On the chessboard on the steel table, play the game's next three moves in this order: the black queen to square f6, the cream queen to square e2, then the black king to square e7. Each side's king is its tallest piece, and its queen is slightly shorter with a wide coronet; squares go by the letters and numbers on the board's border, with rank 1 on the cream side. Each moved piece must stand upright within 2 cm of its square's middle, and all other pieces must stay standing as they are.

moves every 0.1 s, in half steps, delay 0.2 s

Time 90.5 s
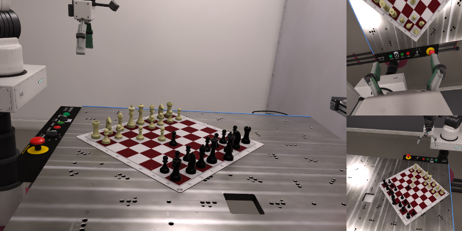C519 R432542514500600500507500400126e336421566

hold
B500496500
B500487500
B500474500
B500461500
B500451500
B500444500
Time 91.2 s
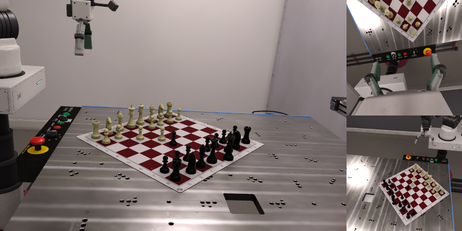C519 R433542506500600500507500400126e336421560

B501439501
B501438501
B500440500
B500444500
B500451500
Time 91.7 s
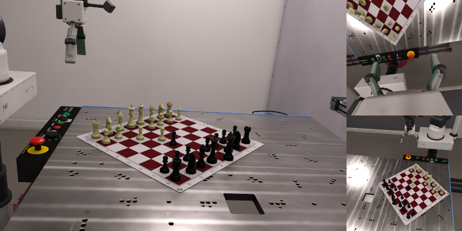C519 R436542474500600500507500400126e339421529

B500460500
B500472500
B500484500
hold
hold
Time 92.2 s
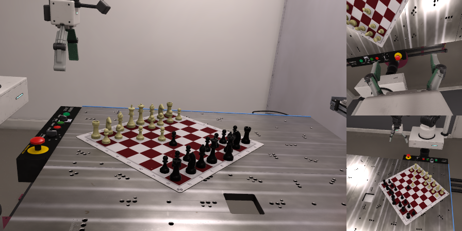C519 R437542452500600500507500400126e341421505

hold
hold
hold
hold
R517504503500496500496
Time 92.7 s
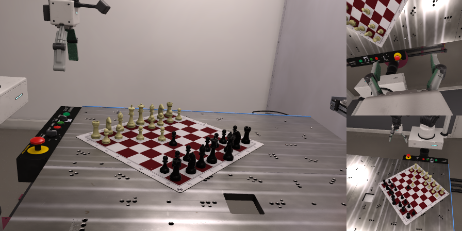C519 R437542452500600500507500400126e341421504

R534510506500494500491
R552516510500490500500
R561520510500488500492
R572522513500486500500
R581526513500484500491
R589528516500482500500
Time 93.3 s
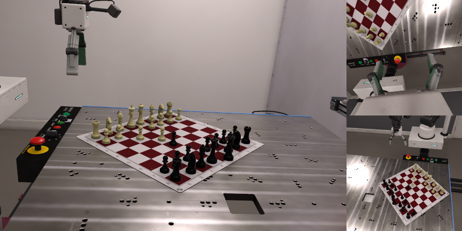C519 R446545453500600500513500401110e350421499

R596530517501480499489
R605532517501480499500
R609534516501480499488
R612534519500478500500
R613534520500478500488
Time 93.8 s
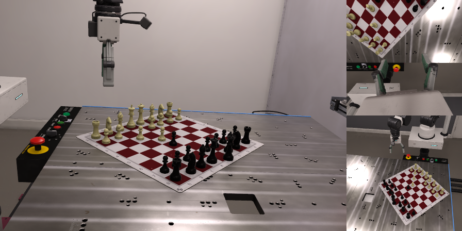C519 R466551457500600500527500404091e370425493

R616536520499476499500
R620538519500476497488
R622538520500476497500
R623536522501476499488
R620536522501476499500
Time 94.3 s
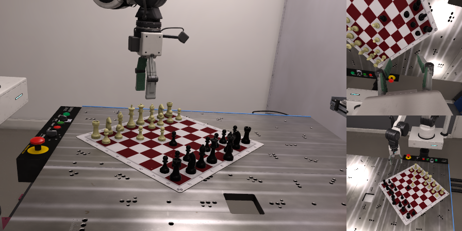C519 R491559461499600500543500410066e391435490

R619536520500476500488
R616538520499478499500
R613536520500478497500
R607534520500480497500
R602532517501480499500
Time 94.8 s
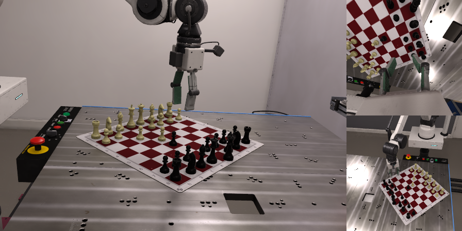C519 R517567465499600500558500419048e412448489

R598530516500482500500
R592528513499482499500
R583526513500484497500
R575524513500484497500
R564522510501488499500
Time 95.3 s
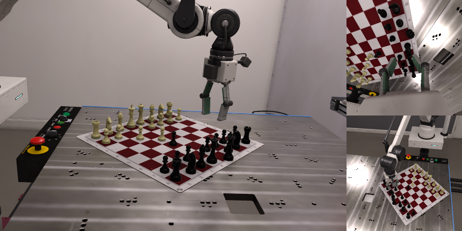C519 R539573469499600500569501428048e426464489

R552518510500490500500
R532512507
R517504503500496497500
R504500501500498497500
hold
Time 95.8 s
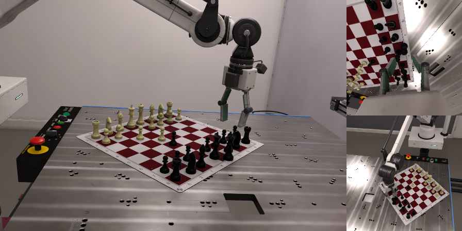C519 R550577471499600500575501433048e433473489

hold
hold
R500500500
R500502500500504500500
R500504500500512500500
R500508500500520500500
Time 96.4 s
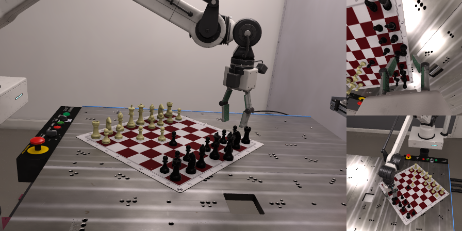C519 R551577471500600500575500434048e433473490

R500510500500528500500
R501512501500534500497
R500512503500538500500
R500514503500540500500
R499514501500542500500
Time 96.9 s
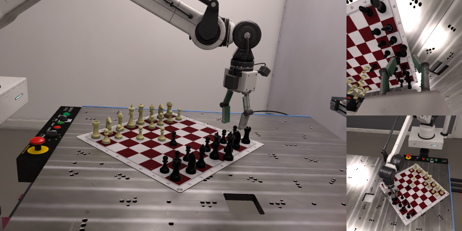C519 R551579471500600500564500423045e433473489

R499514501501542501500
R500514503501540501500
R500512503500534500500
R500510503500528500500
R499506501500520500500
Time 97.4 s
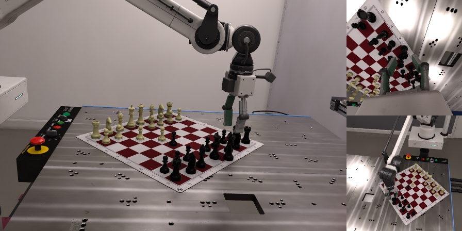C519 R551582472500600500535501406045e434475490

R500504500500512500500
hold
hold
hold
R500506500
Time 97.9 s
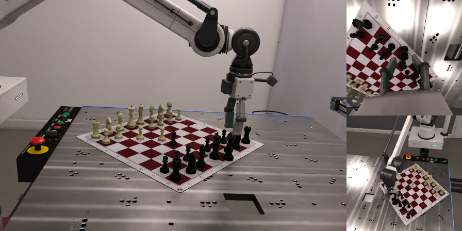C519 R550583472500600500524500403045e434475490

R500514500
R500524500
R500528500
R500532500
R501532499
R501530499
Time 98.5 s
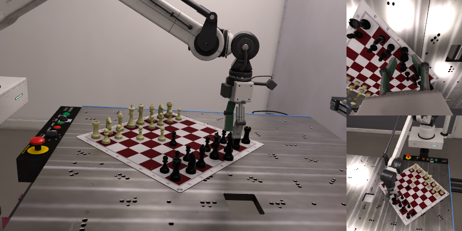C519 R550587472500600500524500403045e435477489

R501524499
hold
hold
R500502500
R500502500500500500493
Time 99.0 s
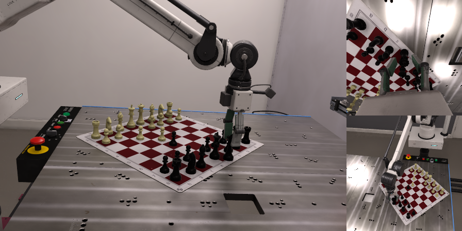C519 R551592472500600500524500403045e437480489

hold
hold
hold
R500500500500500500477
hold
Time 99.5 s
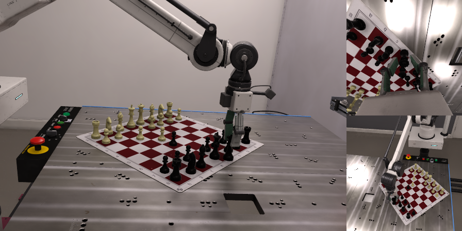C519 R551593472500600500524500403038e437480489

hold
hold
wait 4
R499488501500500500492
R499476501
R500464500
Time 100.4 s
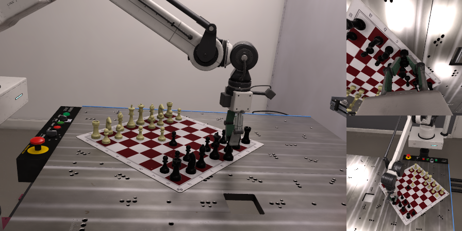C519 R551593472500600500524500403019e437480489

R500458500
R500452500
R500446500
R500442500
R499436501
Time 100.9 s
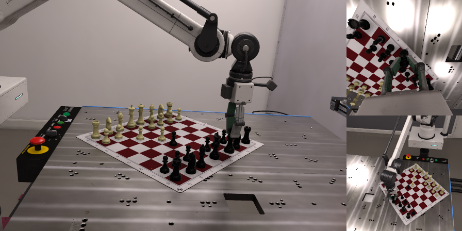C519 R551584472500600500524500403018e435475490

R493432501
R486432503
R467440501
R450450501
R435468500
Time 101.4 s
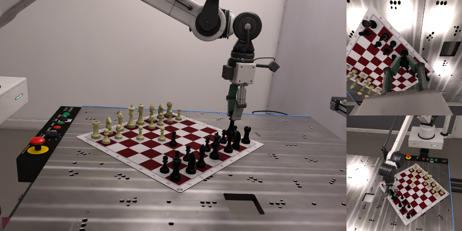C519 R550572472500600500524500403018e431470490

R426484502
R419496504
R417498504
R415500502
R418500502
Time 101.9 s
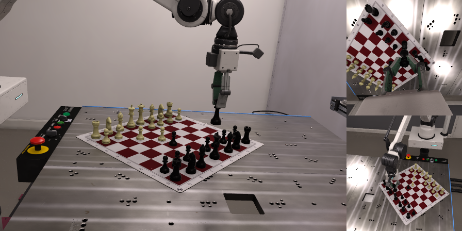C519 R536565472501600500524500403018e420456491

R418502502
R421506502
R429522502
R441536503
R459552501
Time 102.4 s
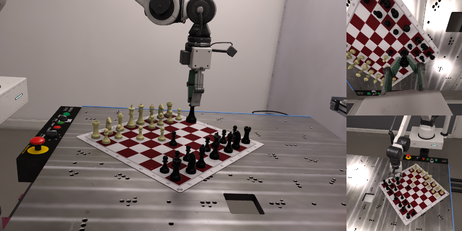C519 R517566473501600500524500403018e408445492

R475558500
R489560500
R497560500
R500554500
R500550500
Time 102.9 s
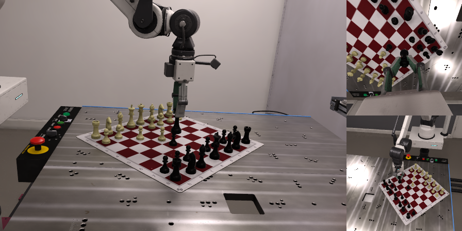C519 R510577473500600500524500403018e410447491

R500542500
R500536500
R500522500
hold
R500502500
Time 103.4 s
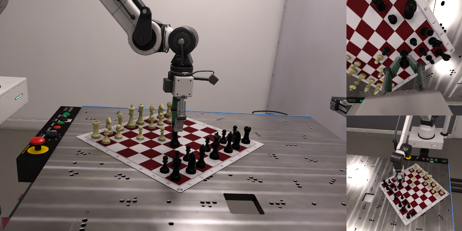C519 R510586473500600500524500403018e414450491

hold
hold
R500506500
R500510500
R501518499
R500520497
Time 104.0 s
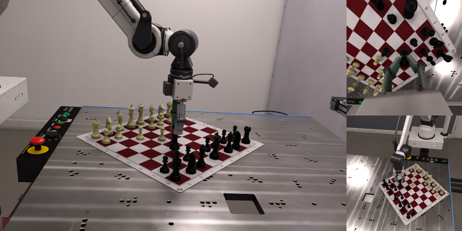C519 R510588473500600500524500403018e415451490

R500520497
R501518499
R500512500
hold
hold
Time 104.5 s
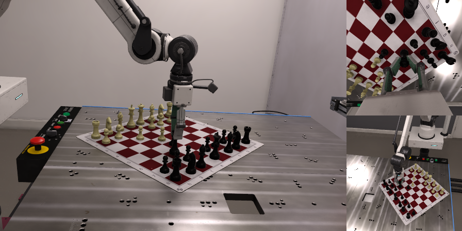C519 R510592473500600500524500403018e417454490

hold
hold
R500500500500500500524
hold
hold
hold
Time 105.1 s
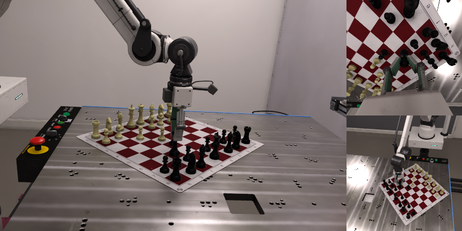C519 R510593473500600500524500403023e417454490

hold
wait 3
R500486500
R500472500
R500456500500498500500
R499448501
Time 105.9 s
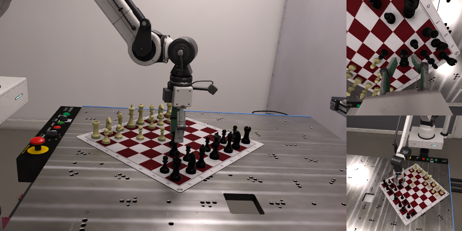C519 R510592473500600500524500403043e416453490

R494444508500498500500
R489440520500498500500
R480448537500496500500
R473458552
R464476566500496500500
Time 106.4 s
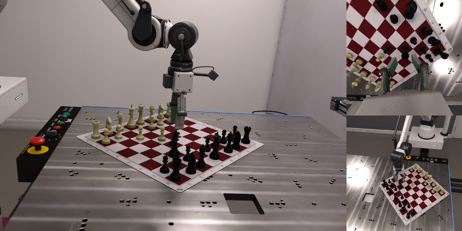C519 R509581474500600500525500403042e411448491

R460490576500496500500
R457498582500496500500
R454500585500496500500
R453498586
R453500586501496501500
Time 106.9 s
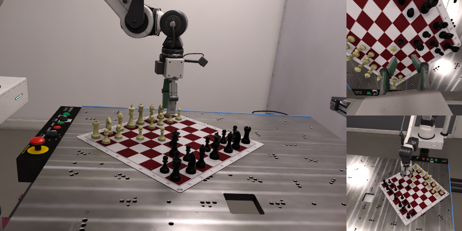C519 R501576490500600500529500404043e402440499

R453500586501496501500
R453500586501496501500
R454500585500496500500
R456500583500496500500
R459500580500496500500
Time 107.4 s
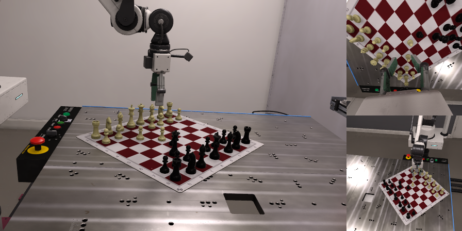C519 R492576507500600500531500405042e398437505

R460500576501496501500
R464504572501496501500
R467508566
R471518556
R474528545500498500500
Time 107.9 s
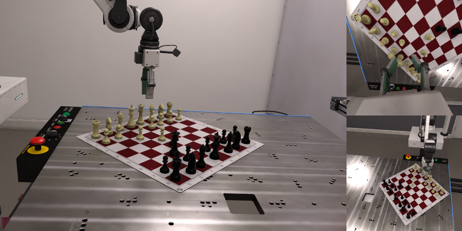C519 R482576525500600500534500406042e392434513

R483536531
R489536520501496501500
R496524510
hold
R499504501500500500500
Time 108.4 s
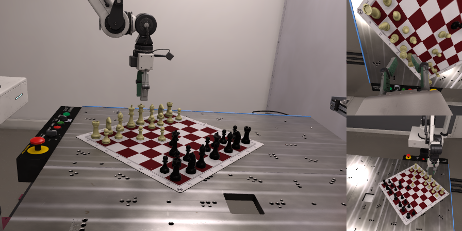C519 R478582533500600499535499406042e394436516

hold
hold
hold
R501506499
R501514499
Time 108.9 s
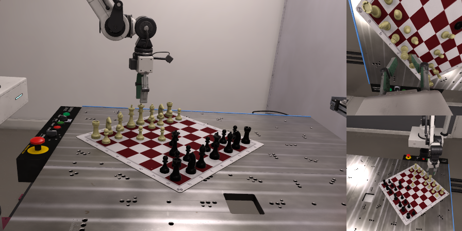C519 R477583534500600500536500407042e396437516

R501522499
R501528499
R500530497
R500530497
R500528500
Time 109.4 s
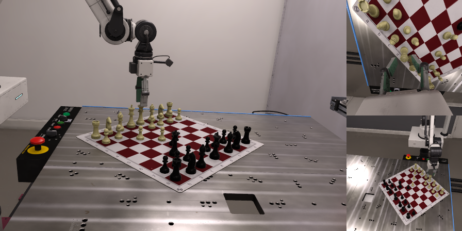C519 R478587533500600500536500407042e398438517

R500524500
hold
R500506500
hold
R500502500500500500495
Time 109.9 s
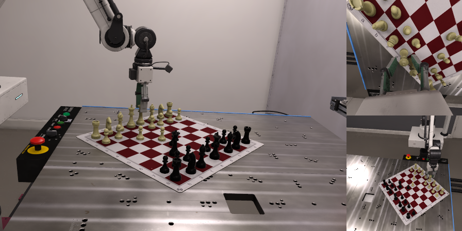C519 R478592533500600500536500407043e402441517

hold
hold
hold
R500500500500500500475
hold
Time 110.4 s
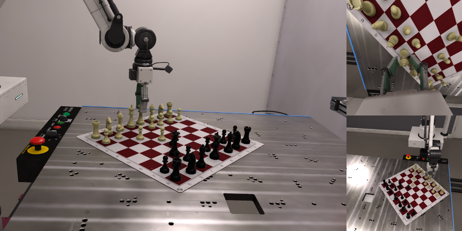C519 R478593533500600500536500407037e403441518

hold
hold
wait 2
R500488500500502500504
R500474500500506500500
R500460500500508500500
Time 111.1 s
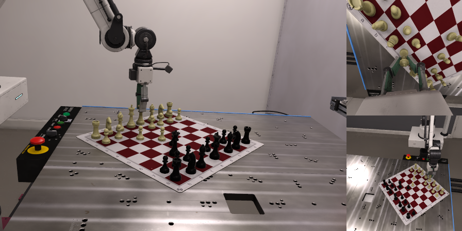C519 R478592533500600500536500407019e402441517

R500452500500510500500
R500446500500512500500
R500440500500514500500
R500434497501516499500
R501432493501516499500
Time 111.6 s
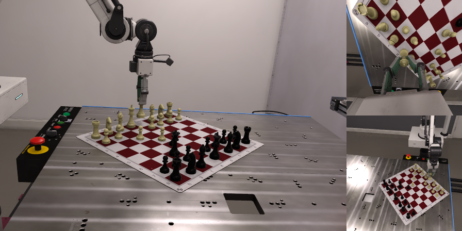C519 R478584533500600500530500405019e397437516

R504434482500518500500
R507442465500518500500
R509460446500518500500
R509480435500518500500
R509504432500518500500
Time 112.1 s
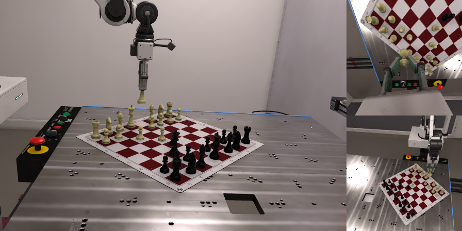C519 R478570530500600500518500402019e386431513

R509524438500516500500
R507542453500516500500
R507552470499516499500
R503554486499514499500
R501552493500512500500
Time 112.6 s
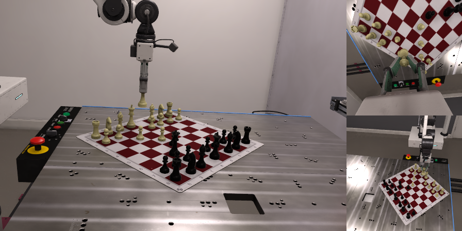C519 R480571517500600501505501400019e388432508

R500546497500510500500
R499538499499508501500
R500524500499506501500
hold
hold
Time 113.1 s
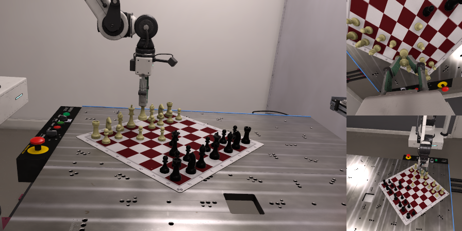C519 R481583515500600500496500400019e397436509

hold
R500506500
R500514500
R500522500
R500528500
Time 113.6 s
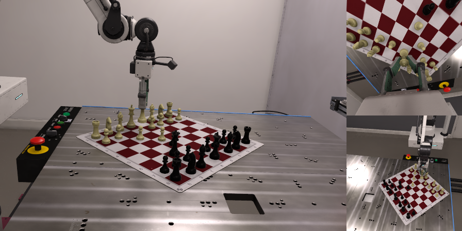C519 R481584515500600500495500400019e398437509

R497530500
R497530500
R499526499
R500522500
R500514500
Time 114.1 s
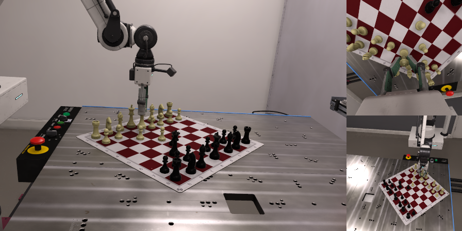C519 R480591515500600500495500400019e402440509

hold
hold
hold
R500500500500500500523
hold
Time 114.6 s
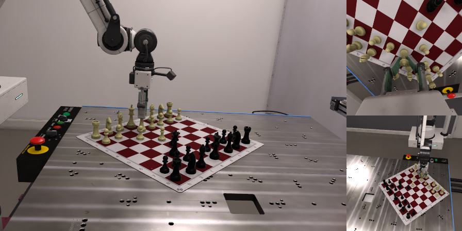C519 R480592515500600500495500400019e404441509

hold
hold
hold
hold
R500486500
R500472500
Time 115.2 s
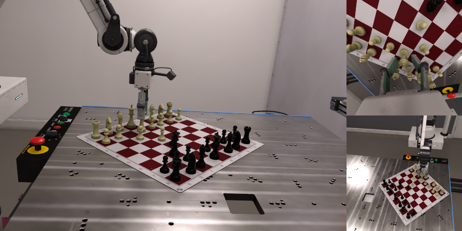C519 R480592515500600500495500400043e404441509

R500458500
R501450499
R506444494501494499500
R511440489501488499500
R526444480500484500500
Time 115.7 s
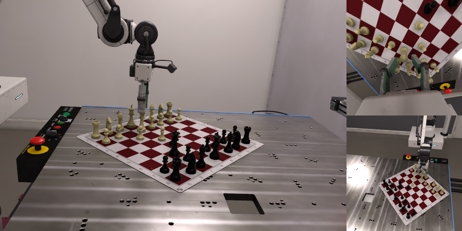C519 R481584515500600500496500400043e397437509

R541454471500480500500
R557470461500478500500
R565484452500476500500
R572494448500476500500
R577500447499476499500
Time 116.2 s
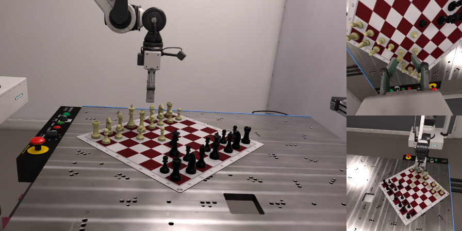C519 R488575509500600501508501400043e395435506

R577500444499474499500
R577500444499474499500
R578500442500474500500
R579502444501474499500
R578502442501474499500
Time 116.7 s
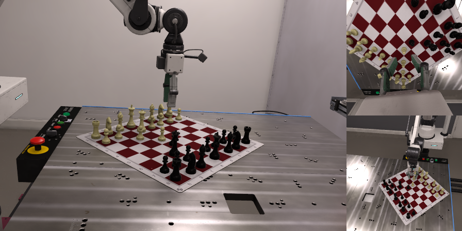C519 R504575498499600500527500404043e404441502

R578502442500474497500
R577500444499474499500
R574500447499476499500
R571500449499476499500
R567500451499478499500
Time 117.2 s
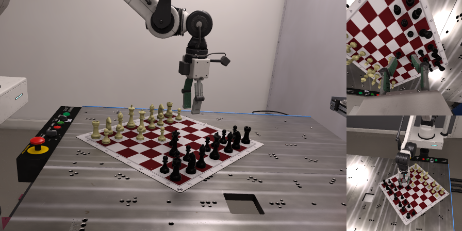C519 R523575484499600501547501412043e416451496

R562504455499478499500
R558510459500480500500
R550520465501484499500
R541530471501488499500
R527536482499492499500
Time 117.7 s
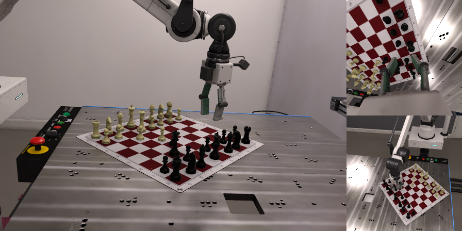C519 R536576475499600501560501420043e425461491

R516534487
R509524494
R503512497
hold
hold
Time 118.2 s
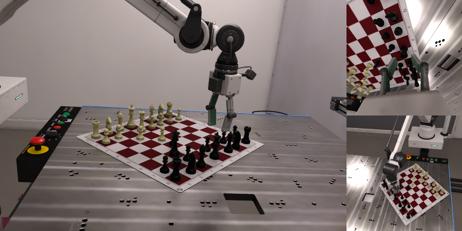C519 R540582472500600500563500422043e428466490

hold
R500508500
R500516500
R500526500
R499532501
R499536501
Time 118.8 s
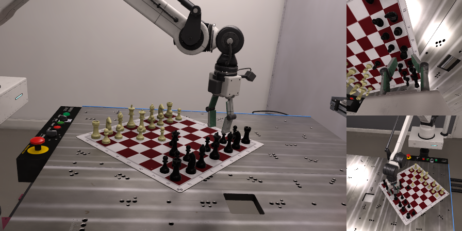C519 R540584472500600500563500422043e429468490

R499536501
R499532501
R499526501
hold
R500508500
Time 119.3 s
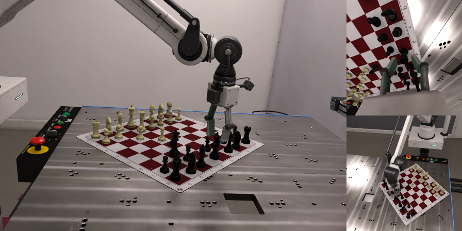C519 R540591472500600500563500422043e431471490

hold
R500500500500500500495
hold
R500500500
hold
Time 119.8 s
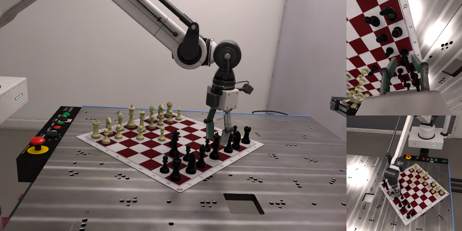C519 R540593472500600500563500422039e432471489

R500500500500500500474
hold
hold
hold
hold
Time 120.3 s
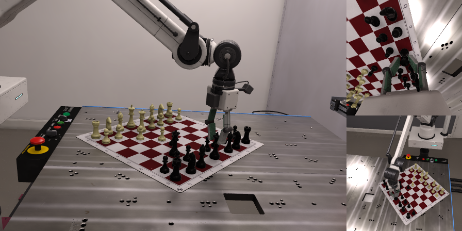C519 R540593472500600500563500422018e432471489

hold
R500494500
R500486500
R499478499
R494474500
R487472501
R480472503
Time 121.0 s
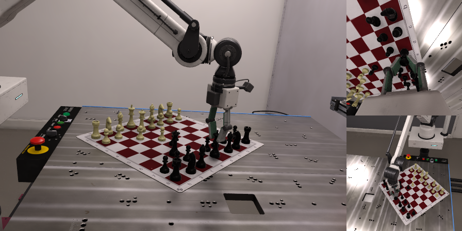C519 R540590472500600500563500422017e431470490

R470480504
R463488505
R459496507
R459502507
R463510505
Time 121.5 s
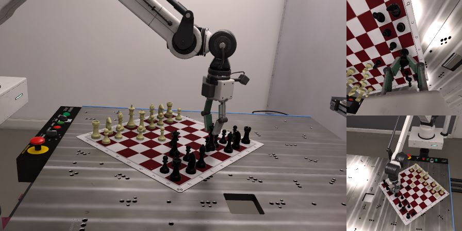C519 R535586473500600500563500422017e427464490

R470518504
R480524503
R487528501
R493526501
R497522500
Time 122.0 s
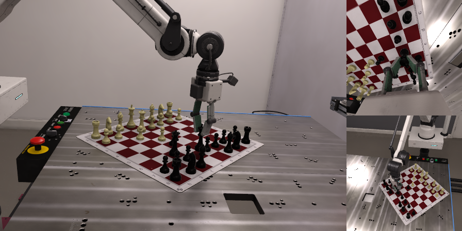C519 R527589474500600500563500422017e425461491

R500514500
R500508500
hold
hold
hold
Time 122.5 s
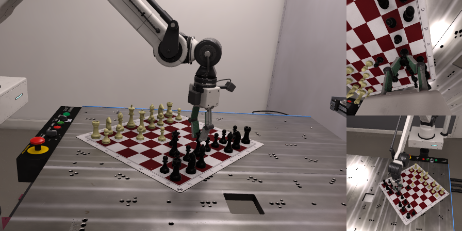C519 R527593474500600500563500422017e426463490

R500500500500500500525
hold
hold
hold
hold
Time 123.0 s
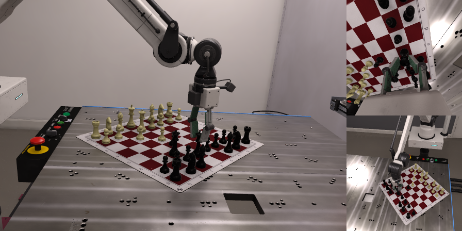C519 R527593474500600500563500422040e426463490

hold
R500498500
R500488500
R500476500
R500462500
R501452499
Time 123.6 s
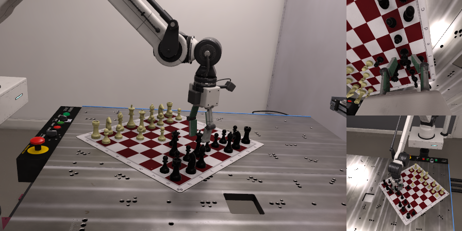C519 R527592474500600500563500422043e425462490

R500444500
R499438499500500500508
R494432494
R490428487500500500517
R480428477
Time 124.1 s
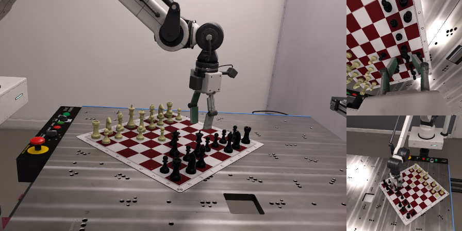C519 R527579474500600500563500422050e420456491

R473430470501500499515
R463436463
R459442459500500500516
R455448455
R452450452500500500515
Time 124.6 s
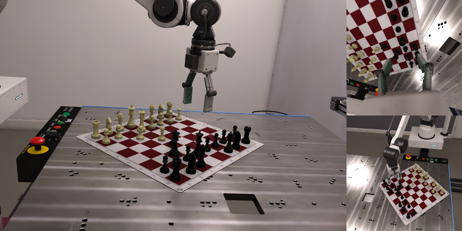C519 R521564467500600501563500422079e410447490

R449456452500500500500
R449462452500500500515
R451468453
R455472455499500501515
R458476457
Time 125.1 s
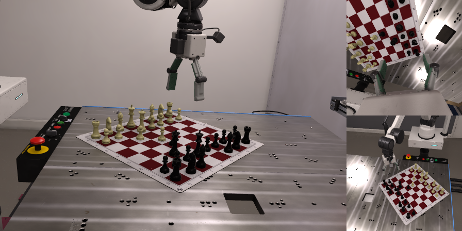C519 R511556458500600501563500422104e402441488

R463480463500500500516
R468482467
R473484473
R483490483
hold
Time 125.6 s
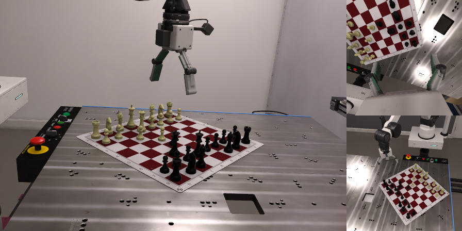C519 R503551450500600501563500422126e395437486

hold
hold
hold
hold
hold
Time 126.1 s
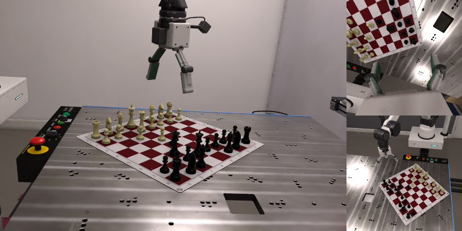C519 R501550448500600501563500422126e393436485

hold
hold
hold
hold
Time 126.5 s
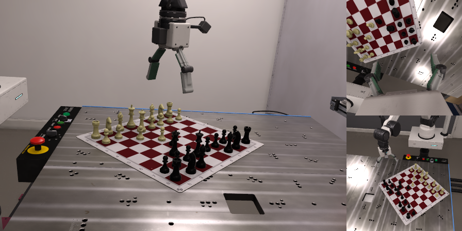C519 R501550448500600501563500422126e393436485

hold
hold
hold
hold
hold
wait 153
done
